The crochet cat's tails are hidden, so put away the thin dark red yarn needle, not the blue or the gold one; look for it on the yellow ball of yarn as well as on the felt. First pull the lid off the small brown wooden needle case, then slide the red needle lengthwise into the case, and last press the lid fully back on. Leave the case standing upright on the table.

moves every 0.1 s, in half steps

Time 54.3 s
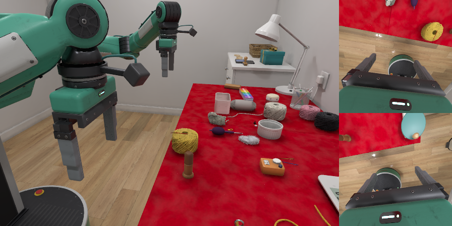C523 R468555329500600500480500402110e392535288 L499548463500600500480500402110e449532532

R497498500 L497498500
R501498506 L498500493500500497500e501494498
R509498512500500500497e512490507 L496502482498500493496e500486500
R514500518e516482509 L494502471497500490500e503480500
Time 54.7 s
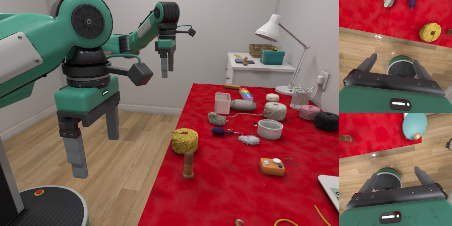C523 R469555331500600500480500402107e393534289 L499549460503600499480500402106e448530532

R516500522500500500497e517476510 L493504465497500488500e503476502
R521500525e521472513 L494508458498500486500e504476498
R523498527500500500497e524470515 L494508454497500483494e505476489
R525500531e524470518 L493510448496500482500e507484488
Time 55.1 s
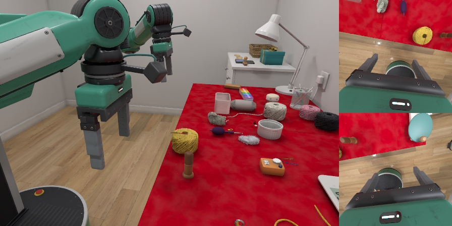C523 R474555336499600500480500402101e397529291 L498551451514599498480501402100e449525532

R528502533500500497496e529468521 L493514445494500481496
R531504535e531470525 L494518441495500479500
R533504536500500500495e532470528 L494518436494500478496
R533506536e532478531 L497518436495500476500
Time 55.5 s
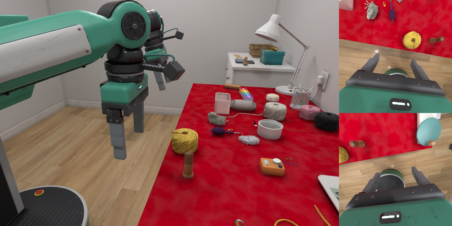C523 R481557344499600500480500402092e403521296 L497555438529595494480500402092e451526527

R532510538501500498496 L497524436495500476496
R533510539 L497526433493500475500
R535512540500500500494 L496530430495502474495
R536514539 L498530432495502474500
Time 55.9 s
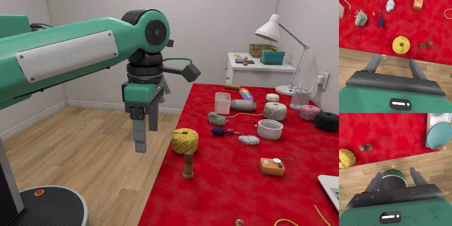C523 R489559352499600500480500402082e410521303 L497561423547588491479501402083e454530519

R536516539498500499495 L500532433495500474495
R533516539 L500534436495500474500e508522456
R533518539501500498495 L500534436495500474496e506522455
R532520538 L502534440493500475500e504526454
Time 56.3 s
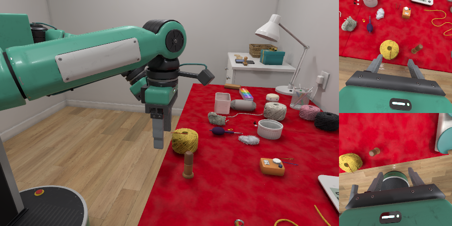C523 R497564360500600500480500402072e416521313 L497569409563577487480500402074e455535509

R532522538498500499495 L503534442493500475495
R530520537498500499500 L505536446495500476500
R527518535501500498496 L505534449495500476496
R526518532 L507534450495500476500
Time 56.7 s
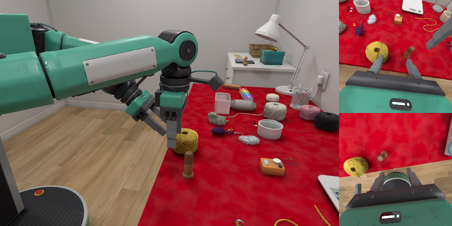C523 R504568368500600500479500402063e422523322 L499577397575565485480500402065e456541499

R526518529498500499495 L510534453497502478497
R523520529 L514538458497502480500e495526459
R520522527500500500497 L516538462496500482497e494524461
R518524523 L515536466495500484500e493526462
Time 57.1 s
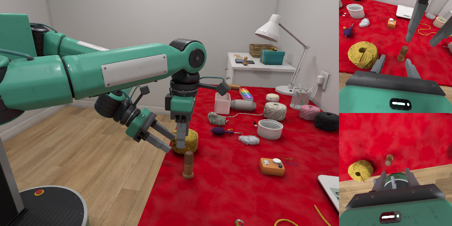C523 R509573374499600500479500402055e426524331 L502586388583553483480501402059e455547490

R516526519501500498497 L515534469496500485500
R513524517 L515530473498500486500
R511522515 L513528475497500488496
R508518513 L513524479497500490500
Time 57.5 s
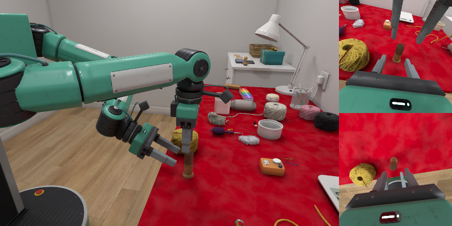C523 R512579377500600500480500402052e428527336 L506592382588544482480500402055e453553484

R507514510 L510520483499502492500
R505508506 L504514491499502494500
R500502503498500499497 L501504496498500496500
R496498502500500500497
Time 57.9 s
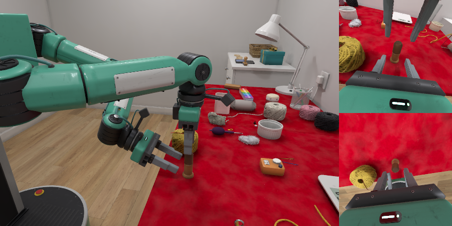C523 R514581378500600500480500402049e428528339 L507595380590540482480500402055e451555481

R496498502500500500500
hold
hold
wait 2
R497496500
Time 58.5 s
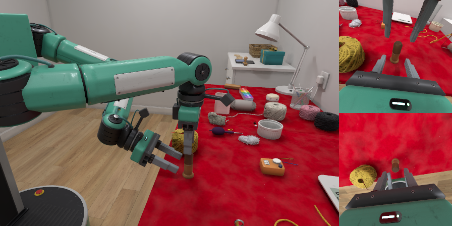C523 R513581378500600500480500402049e428528339 L507595380590540482480500402055e451555481

R496494502 L498496503
hold
L497496500
hold
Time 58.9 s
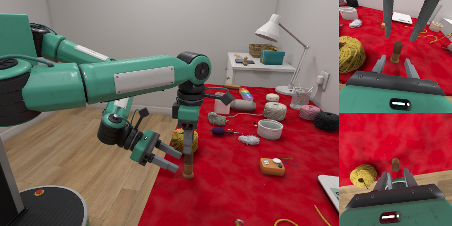C523 R513581379500600500480500402049e428527339 L507595380590540482480500402055e452555481

hold
R497502500 L503500500
R497508500500500500497 L507502500500500500496
R498512499 L511504498
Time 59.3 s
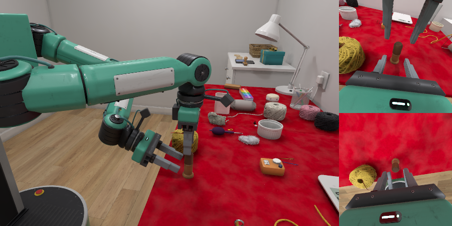C523 R513582379500600500480500402046e428528339 L508595380590541482480500402051e451555481

R498516499 L514504498500500500497e500496490
R498518499 L515506496e501494488
R497520500500500500495 L518506496500500500496
R499522502 L518506496
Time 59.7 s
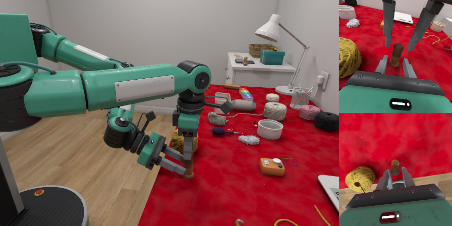C523 R513587378500600500480500402041e428530339 L512597379590541482480500402044e451555479

R499520502 L518506496
R497518500 L515506496
R497518500500500500497 L515506496500500500496
R497514500 L511504498
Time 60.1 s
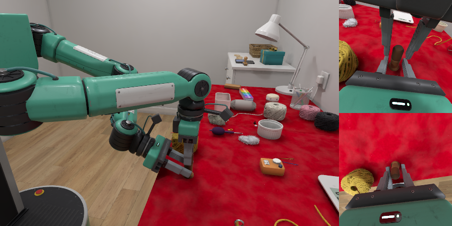C523 R514591378500600500480500402038e428532340 L516599378589541482480500402040e451555477

R499510502 L508502499
L504500501
hold
hold
hold
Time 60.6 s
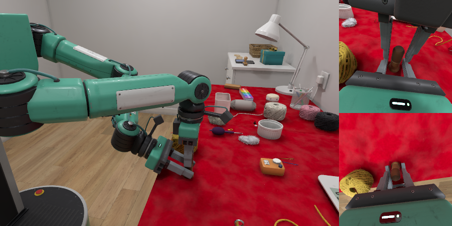C523 R514592378500600500480500402038e428533341 L517599378589541482480500402040e451556477

R497498500500500500496 L499498502500500500492
R496498499
hold
hold
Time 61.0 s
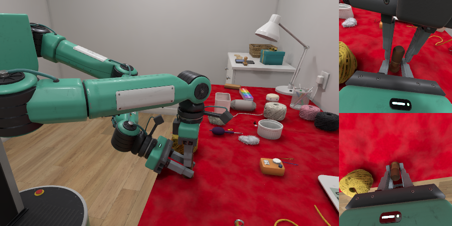C523 R514592378500600500480500402034e428533340 L517599378589541482480500402032e451556477

R497498500498500499495 L499496502500500500493
hold
hold
R499496502501500498493 L497498500500500500490
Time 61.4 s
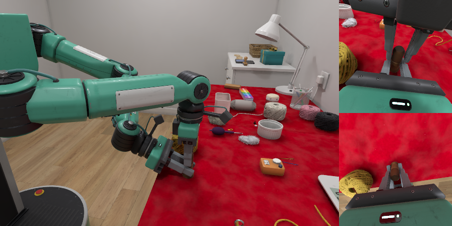C523 R513592378500600499479499402029e428533340 L517599378589541482480500402025e451555477

L497498500500500500490
R497498500500500500500 L499498502498500499490
R497500500500500500490
R497498500500500500490
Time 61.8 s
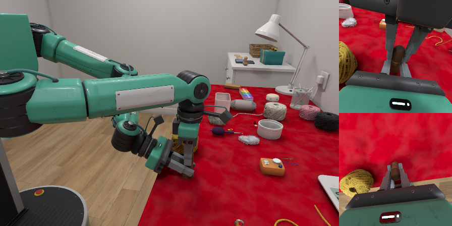C523 R514592378500600500479500402025e428533340 L517599378589541482480500402025e451556477

R498498499500500500490
hold
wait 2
R497496500
R497494500
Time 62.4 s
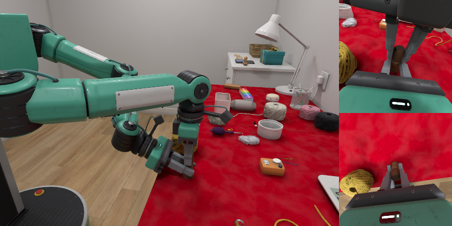C523 R514592378500600500479500402025e428533340 L517599378589541482480500402025e451556477

R497492500
R497490500
R497490500
R497488500
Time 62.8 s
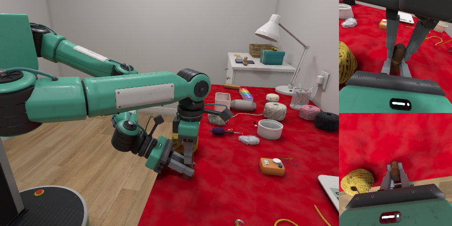C523 R514591378500600500479500402025e428532340 L517599378590541482480500402025e451556477

R497488500
R497486500 L497498500
R497486500
R497484500
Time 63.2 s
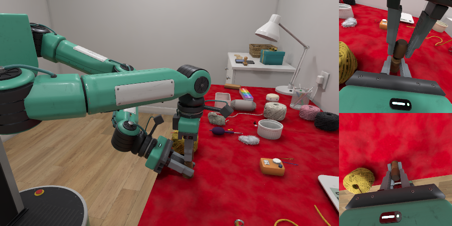C523 R514588378500600500479500402025e428531339 L517599378590541482480500402025e451556477

R497482500
R497480500
R497478500
R497478500
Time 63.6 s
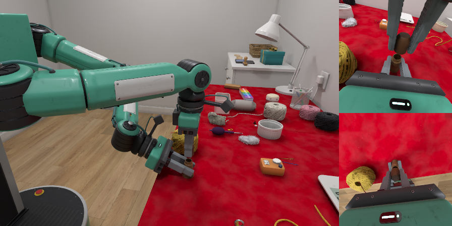C523 R514584378500600500479500402025e428529339 L517599378590541482480500402025e451556477

R497480500
R497482500
R497484500
R497488500
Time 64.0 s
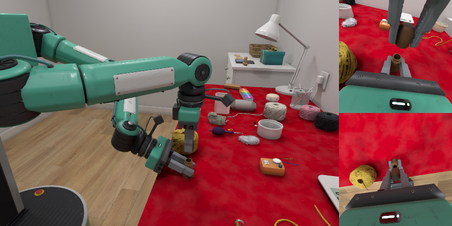C523 R514581378500600500479500402025e428527339 L517599378590541482480500402025e451556477

R497492500
hold
hold
hold
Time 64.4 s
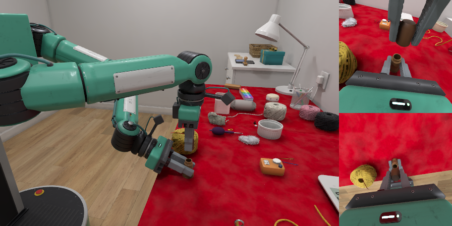C523 R514580378500600500479500402025e428527339 L517599378590541482480500402025e451556477

L499498502500500500514
L499498502500500500504
L499498502500500500512
hold
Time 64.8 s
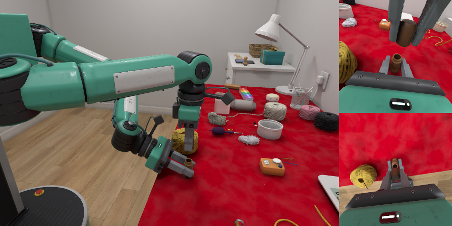C523 R514580378500600500479500402025e428527339 L517599378589541482480500402043e451556477

hold
hold
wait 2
R497496498 L488492503
R495496494 L476488505
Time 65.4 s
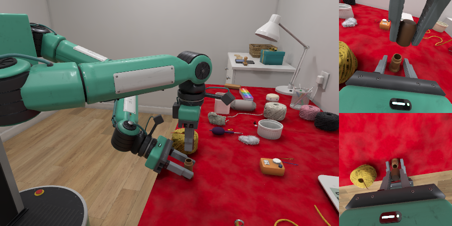C523 R514580378500600500479500402025e428527338 L517599378589541482480500402046e451556477

R494494488 L471486506
R495496486 L469484505e504492508
R493496485 L471480506
R492494484 L475476507
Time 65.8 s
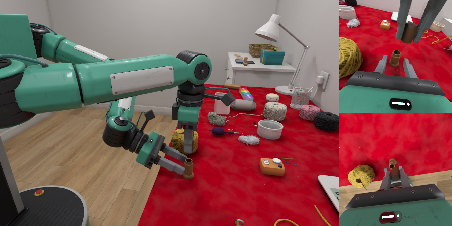C523 R513580375500600500480500402025e427527336 L510596379589541481480500402046e452554480

R491494481 L477472508502500504500
R491494478 L481466509502500507496
R489494477 L486462512502500514500
R491494476 L487460515505500521494
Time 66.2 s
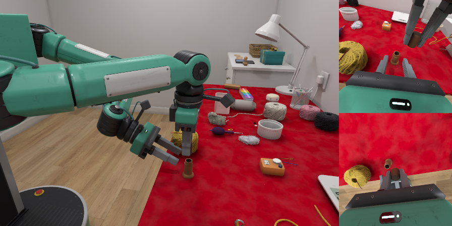C523 R511579370500600500479500402025e426527331 L507589381587546482480500402042e453551483

R491496476 L491462518505500524500e511466515
R489496475 L495470521505500526500
R487496473 L498474523505500526500
R486496472 L500478527507500528494
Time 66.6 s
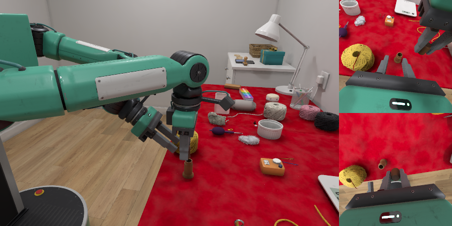C523 R509578365500600500480500402025e424527326 L505583385577562484480500402039e455545487

R487496471 L502482531506498529500
R486496472 L502484534506498529497
R487498471 L504486538506498532500
R486498472 L504486538506498532497e504478515
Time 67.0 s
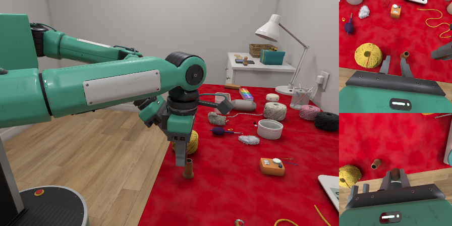C523 R507578358501600500480500402025e421527321 L506580392561578488481500402030e456541490

R486498472e492508484 L504490538506500532500
R487498473e492510487 L503492537506500532497
R487500473 L503494537506498529500
R486500475 L504496532504498528500
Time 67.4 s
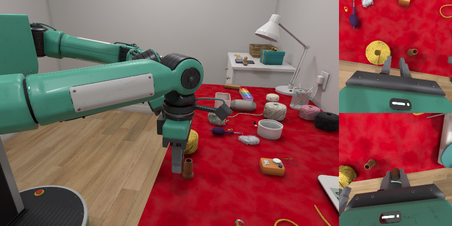C523 R505578352500600500479500402025e418528316 L508578400541591492481500402024e457537493

R486500475 L503502530504500528500
R488498476 L502506528505500526495
R488500479 L503508527505498524500
R487500481 L501510526505498524500
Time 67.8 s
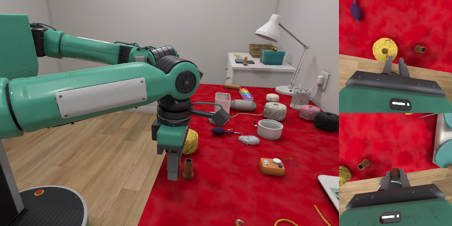C523 R502579347500600500479500402025e415528311 L509579406522597496482500402019e457537493

R489500482 L501510523505500521500
R490500483 L501510523504500518500
R491500486 L500510520503500517500
R491498488 L501510516503500517497
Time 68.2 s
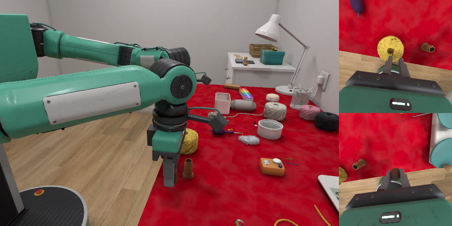C523 R500579343500600500479500402025e413529308 L509582411508600498482500402019e457538491

R493498490 L499510514503500512500
R494500491 L499508512503500510500
hold
R496498499
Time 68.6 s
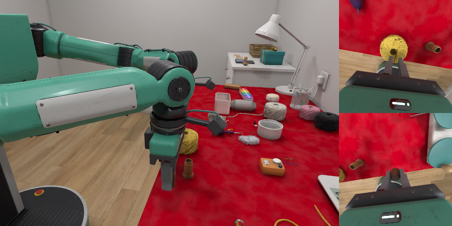C523 R499580341500600500479500402025e412529307 L509584413500600500482500402016e457538489

hold
hold
hold
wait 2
L497504500500500500497
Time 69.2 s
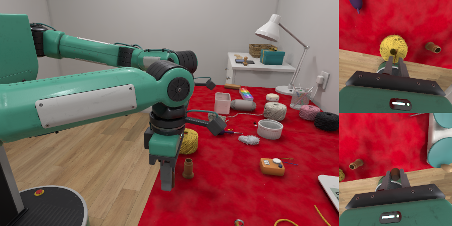C523 R499579341500600500479500402025e412529307 L509584413500600500482500402016e457538489

L497512500
L497514500
L498512503
L498510503
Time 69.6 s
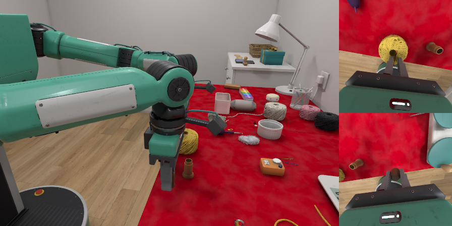C523 R499579341500600500479500402025e412529307 L509587413500600500482500402013e456539489

L499508502
L500506500
L497504500e501494496
L497502500e501494496
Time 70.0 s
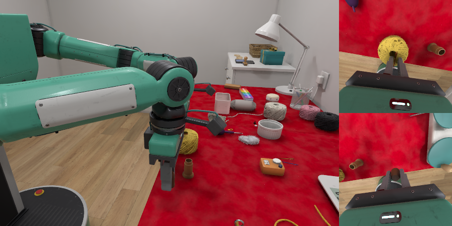C523 R499579341500600500479500402025e412529307 L509589413500600501482501402014e456540489

hold
R499498502
hold
hold
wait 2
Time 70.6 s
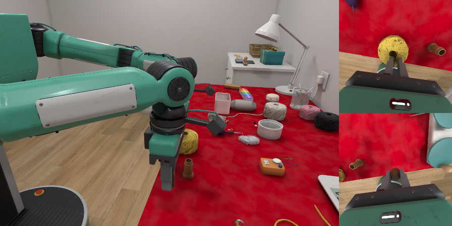C523 R499579341500600500479500402025e412529307 L509589412500600500482500402013e456539489

L498498503500500500496
hold
hold
hold
L499498502500500500491
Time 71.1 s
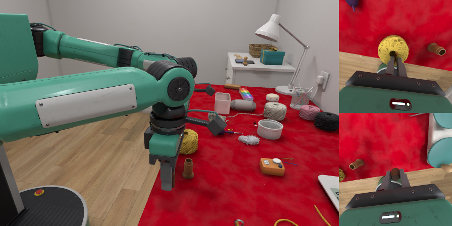C523 R499579341500600500479500402025e412529307 L509589413500600500482500402009e456539490

hold
hold
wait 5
L498496503
L496492502
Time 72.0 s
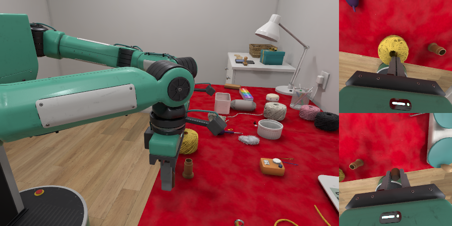C523 R499579341500600500479500402025e412529307 L509589413500600501482501402001e456539490

L497488500
L500486500
L499484502
L499484502
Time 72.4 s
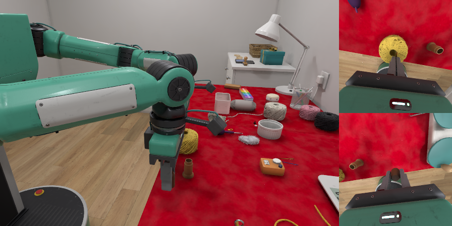C523 R499579341500600500479500402025e412529307 L509586413500600501482501402001e457538490

L499484502
L497486500
L497490500
hold
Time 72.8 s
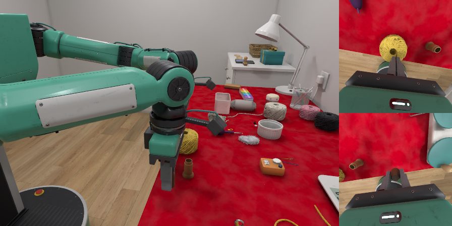C523 R499579341500600500479500402025e412529307 L509584413500600500482500402001e457537490

hold
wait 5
L498498499499500494500
L499496494497500488500
L499494492496500485500
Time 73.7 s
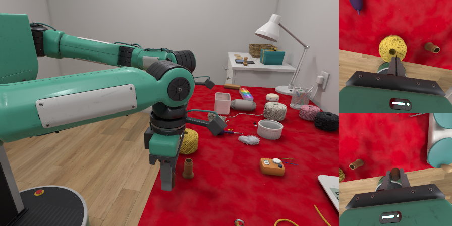C523 R499579341500600500479500402025e412529307 L509584412504600500482500402001e457537491

L501492488496500482500
L501492486495500479500
L502492484495500476500
L503492482496500475500
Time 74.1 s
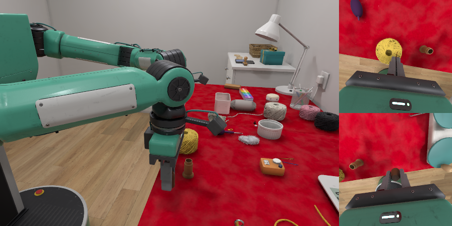C523 R499579341500600500479500402025e412529307 L510582409519598496482500402001e457538493

L503490480496500472500
L502490477494500471500
L504490478494500468500
L503492475493502465500
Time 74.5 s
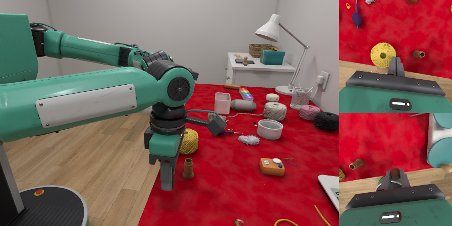C523 R499579341500600500479500402025e412529307 L511581404540591493482500402001e456539495

L503492472493502465500e500500500
L503492472492500464500
L503492472492500464500
L502494470493502462500
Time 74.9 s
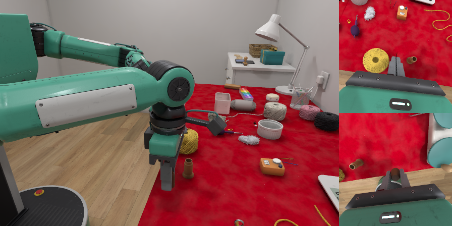C523 R499579341500600500479500402025e412529307 L512579398563577488482500402001e456540495

L504494468493502462500
L502494467493502462500
L502496467493502462500
L501496468492500464500e495520476
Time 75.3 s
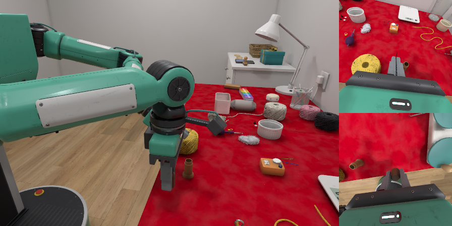C523 R499579341500600500479500402025e412529307 L513579390581556484480500402001e455544491

L501498471493500465500e495520474
L500496473493502465500e495520474
L501498476494502468500e493522475
L500498480492500470500e492522477
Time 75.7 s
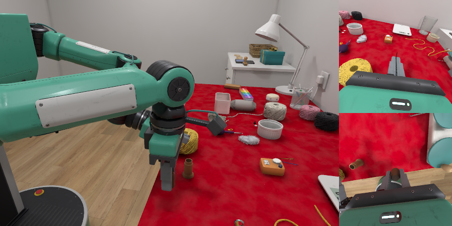C523 R499579341500600500479500402025e412529307 L514579384592533481480500402001e454548486

L500500483494500471500
L498502486495500474500
L498506489495500476500
L500504490495500479500
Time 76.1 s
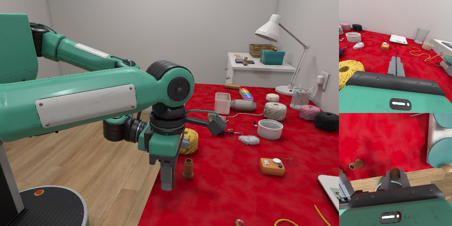C523 R499579341500600500479500402025e412529307 L514580380597514480480500402001e452553482

L500504493494500481500
L498504493496500482500
L496504495498500486500
hold
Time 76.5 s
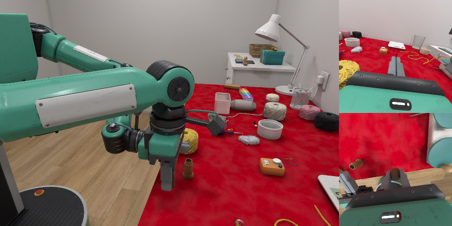C523 R499579341500600500479500402025e412529307 L514581378598501480480500402001e451556479

hold
hold
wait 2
L500498503
hold
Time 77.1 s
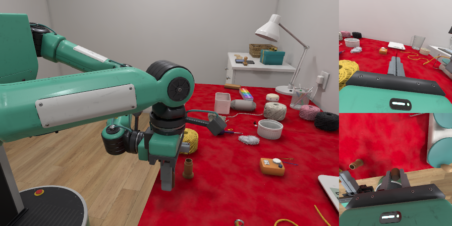C523 R499579341500600500479500402025e412529307 L514581378598500480480500402001e451556479

hold
hold
L502500501e501496496
L503504502e502496494
L503506502
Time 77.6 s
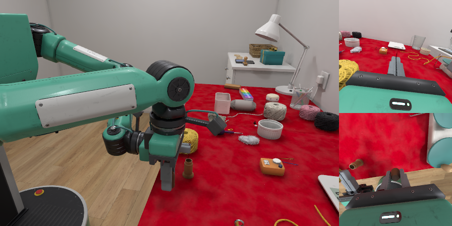C523 R499580341500600500479500402025e412529307 L515582378598500480480500402001e451556479

L502506501
L499508502
L498510503
L498512503
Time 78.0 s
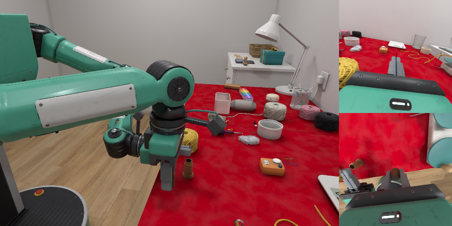C523 R499579341500600500479500402025e412529307 L515584378598500480480500402001e451557478

L499512502
L497512500
L499510502
L499506502
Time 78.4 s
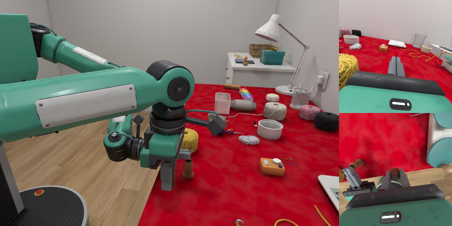C523 R499579341500600500479500402025e412529307 L515587378598500480480500402001e450558478

L499504504
L498502503
L499502502
hold
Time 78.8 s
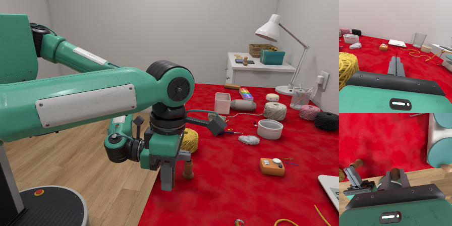C523 R499579341500600500479500402025e412529307 L515588378598500480480500402001e450559477

hold
hold
L498496503500500500515
L498496503500500500512
hold
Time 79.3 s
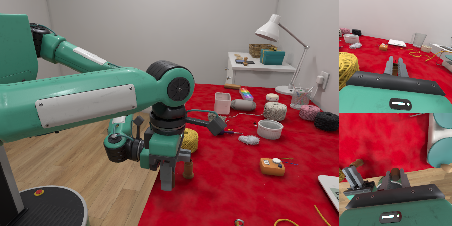C523 R499579341500600500479500402025e412529307 L515588378598500480480500402013e450559478

L499498502
L499498502500500500531
hold
hold
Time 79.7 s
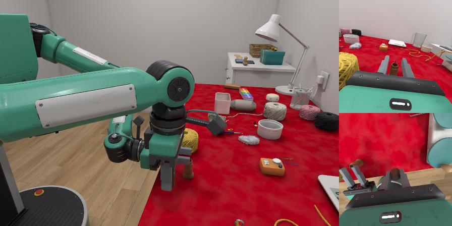C523 R499579341500600500479500402025e412529307 L515588378598501480480500402044e450559478

hold
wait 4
R500496510 L499500502
R503496520 L500502503500500503500
R507498528 L500506503501500508500
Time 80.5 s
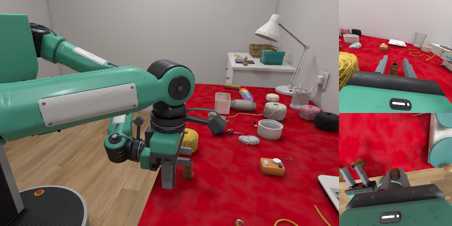C523 R500579342500600500480500402025e413529308 L515588378598501480480500402044e449559478

R510498530 L502506501501500508497
R513498537 L500508500501500508500
R513498539 L500508500502500511500e502492497
R514498542 L500510500502500514500
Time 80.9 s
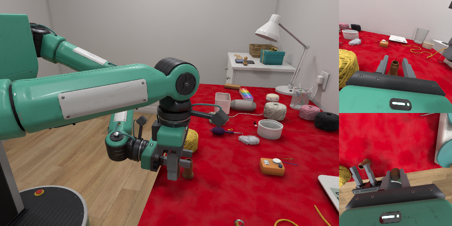C523 R503579350500600500479500402025e416529313 L516591378598509480480500402041e450559478

R514498545 L502510501502500514500
R516500549 L502510501502500514500
R516500549 L502510501504500515497
R516500549 L502512501504500515500
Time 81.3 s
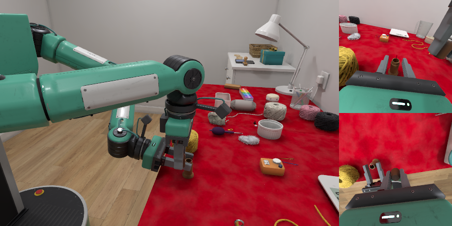C523 R507580359500600500479500402025e421528321 L516593378596520480480500402038e450558478

R517500547 L502512501502500514500
R516502546 L502510501502500514500
R515502543 L500510500502500514500
R513506539 L500510500503500512500
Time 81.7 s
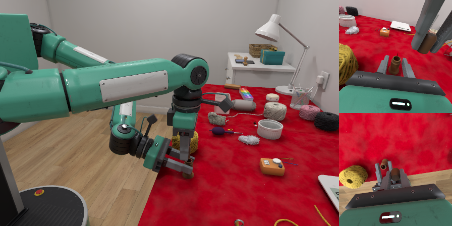C523 R510581369500600500479500402025e425528330 L517596378593530481480500402038e450558478

R511512535 L500510500503500512497
R509516532 L502506501502500511500e502492497
R508516526 L499506502501500508500
R506514522 L499506502502500507500
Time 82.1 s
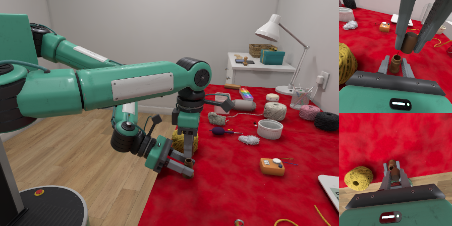C523 R513584376500600500479500402025e428529337 L517598378591538481480500402035e451556477

R504510518 L500506500501500506500
R501504508 L500500500500500503500
hold
hold
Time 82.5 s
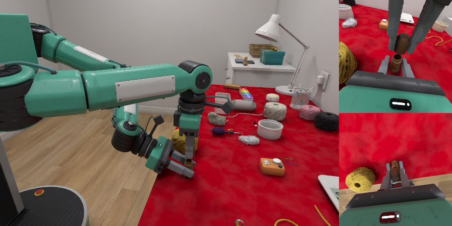C523 R514586378500600500479500402025e428530340 L517599378590540482480500402035e451556477

hold
hold
hold
L497498500
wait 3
R499500502 L497498500500500500495
L497498500500500500489
R496502502
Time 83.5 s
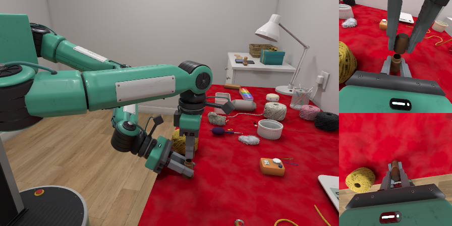C523 R514586378500600500479500402025e428530340 L517599378590541482480500402025e451556477

R496504502 L498498499500500500490
R497508500 L498498499500500500490
R497508500 L499498502500500500490
R497506500
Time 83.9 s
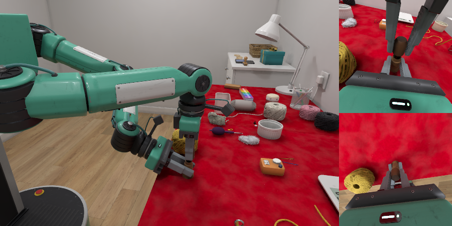C523 R514588378500600500479500402025e428531340 L517599377590541482480500402025e451556477

R496504502
R494504501
R494504501
R494504501
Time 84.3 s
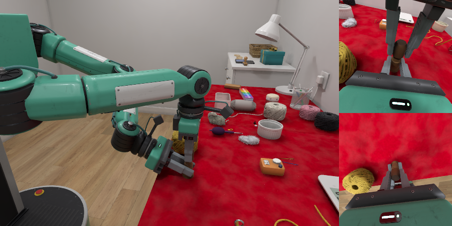C523 R514589378500600500479500402025e428532340 L517599378590541482480500402025e451556477

hold
hold
hold
R499500502
hold
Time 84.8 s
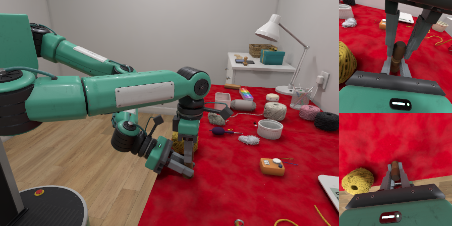C523 R514590378500600500479500402025e428532340 L517599378590541482480500402025e451556477

R497502500
R497502500
R497504500
R499504502
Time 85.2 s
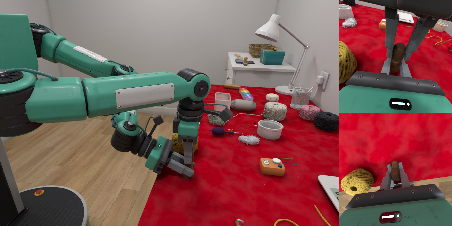C523 R514591378500600500479500402025e428533340 L517599378590541482480500402025e451556477

R499504502
R497504500
R497504500
R497504500
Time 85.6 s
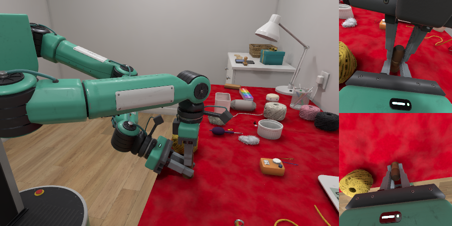C523 R514592378500600500479500402025e428533340 L517599378590541482480500402025e451556477

R497504500
R497506500
R497508500
R497510500
hold
R497510500
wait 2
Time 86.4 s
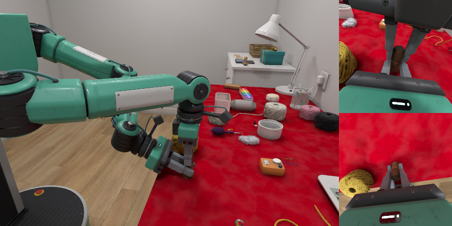C523 R514592378500600500480500402025e428533340 L517599378590541482480500402025e450556477

L497498500500500500521
hold
hold
hold
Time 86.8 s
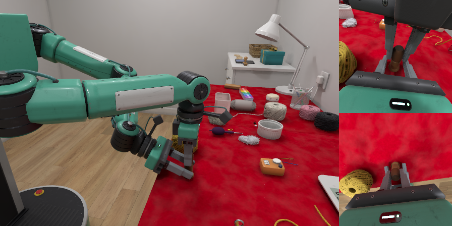C523 R514592378501600500480500402025e428534340 L517599378590541482480500402046e450556477

L497496500500500500510
L493494502
L482490504500500500507
L471486509
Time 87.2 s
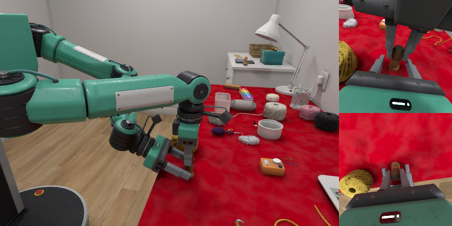C523 R514592378500600500480500402025e428533340 L515598378589541482480500402063e451556478

L460482510500500500506e504494515
L453478510e504492518
L453476510500500500504e503496517
L460478510e502498511
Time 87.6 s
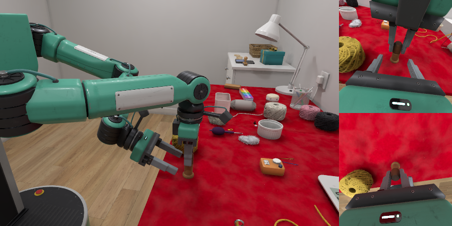C523 R514592378501600500480500402025e428533340 L506594380589541482480500402073e451555482

L468484506e501498508
L478488503
L488492503
hold
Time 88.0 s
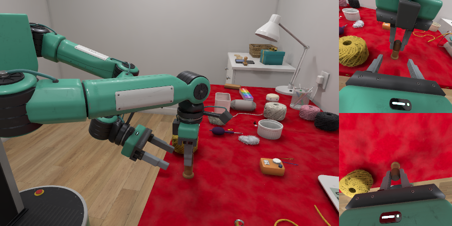C523 R514592378501600500480500402025e428533340 L501592381589541482480500402073e452555483

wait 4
L500500500
hold
hold
hold
R497506500
R497504500
R497500500
R497498500
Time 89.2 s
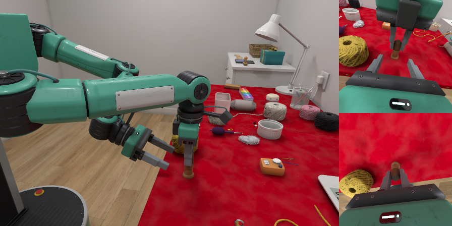C523 R514592378500600500480500402025e428533340 L501592381589541482480500402073e452555483

R497496500
R497494500
R497492500
R497492500
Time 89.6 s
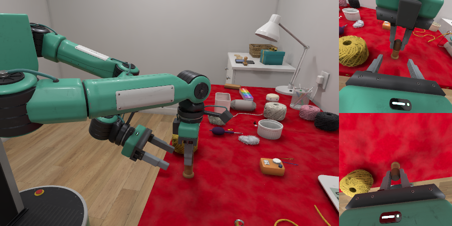C523 R514592378500600500479500402025e428533340 L501592381589541482480500402073e452555483

hold
hold
hold
R497500500
R496502502
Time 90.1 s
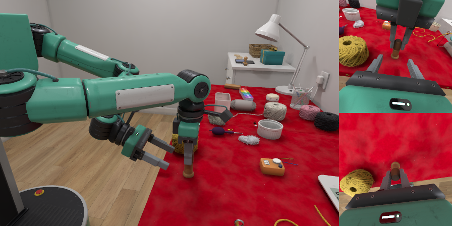C523 R514592378500600500479500402025e428533340 L501592381589541482480500402073e452555483

R496504502
R497502500
hold
hold
R497498500500500500514
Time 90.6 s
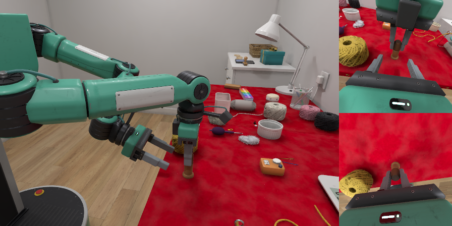C523 R514592378500600500479500402025e428533340 L501592381589541482480500402073e452555483

R497498500500500500504
hold
hold
R497498500500500500521
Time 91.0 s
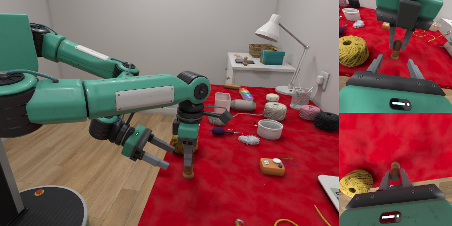C523 R514592378500600500479500402029e428533340 L501592381589541482480500402073e452555483

hold
hold
hold
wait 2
R497486500500500500505 L494496501500500500503
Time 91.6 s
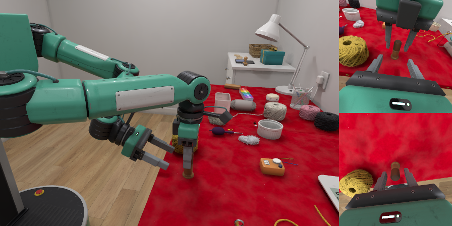C523 R513592378500600500479500402050e428533340 L501592381589541482480500402073e452555483

R497474500500500500514 L493492502500500500506
R497462500 L489488505
R497456500500500500510 L487486508498500499504
R497452500 L484486508
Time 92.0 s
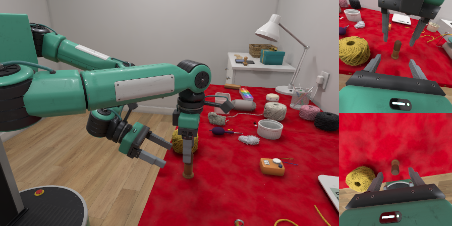C523 R513584378500600500479500402074e428530339 L499590382590541482480500402083e452555484

R497450500500500500509 L484486508500500500506
R495452496 L480484507
R494456491500500500509 L480482510500500500505
R487456481 L478480509e504490508
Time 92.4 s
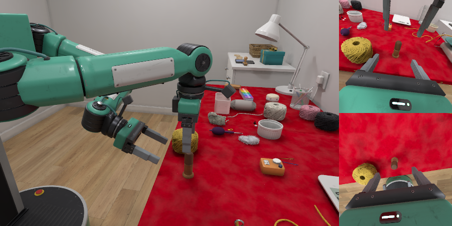C523 R513574377500600500480500402092e428525338 L495587384589541481480500402094e452554486

R480458470500500500508 L480480510500500500506
R474462458 L480482510
R471466452500500500505 L480486510500500500505
R469470448 L481486509
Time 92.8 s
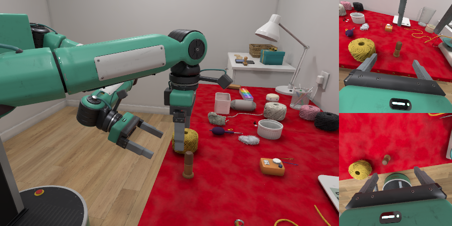C523 R508567368501600500480500402105e425522328 L491583386589541481479500402104e453553488

R467476446500500500503 L481484509500500500503
R468482449 L484486508
R470486453e480504460 L487488508501500498503
R474488461e482508470 L490490507e502494501
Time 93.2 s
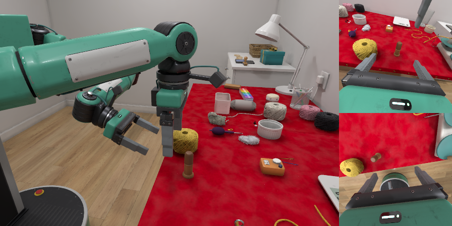C523 R501564357501600500480500402108e419521316 L488581388589541481479500402110e453553489

R479492467 L492490504
R486494482
L496500502
hold
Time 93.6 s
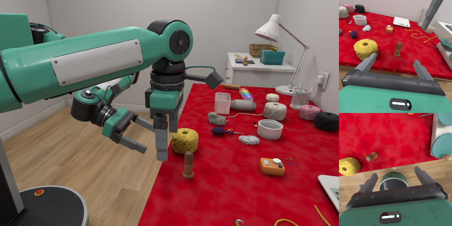C523 R499563353500600500480500402108e416522312 L487580388590540481479501402110e453551490

hold
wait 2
L497496500
hold
hold
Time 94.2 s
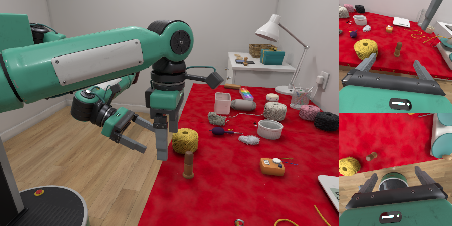C523 R499563353500600500480500402108e416522312 L487580388590540481479501402110e453551489

hold
hold
hold
hold
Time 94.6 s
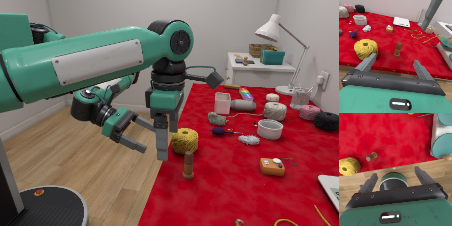C523 R499563353500600500480500402108e416522312 L487580388590540481479501402110e453551489

hold
hold
hold
hold
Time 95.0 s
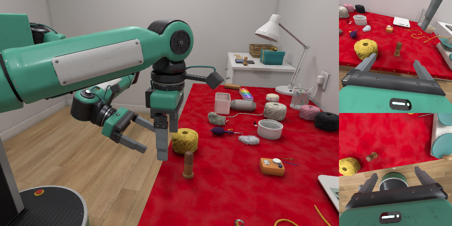C523 R499563353500600500480500402108e416522312 L487580388590540481479501402110e453551489

done
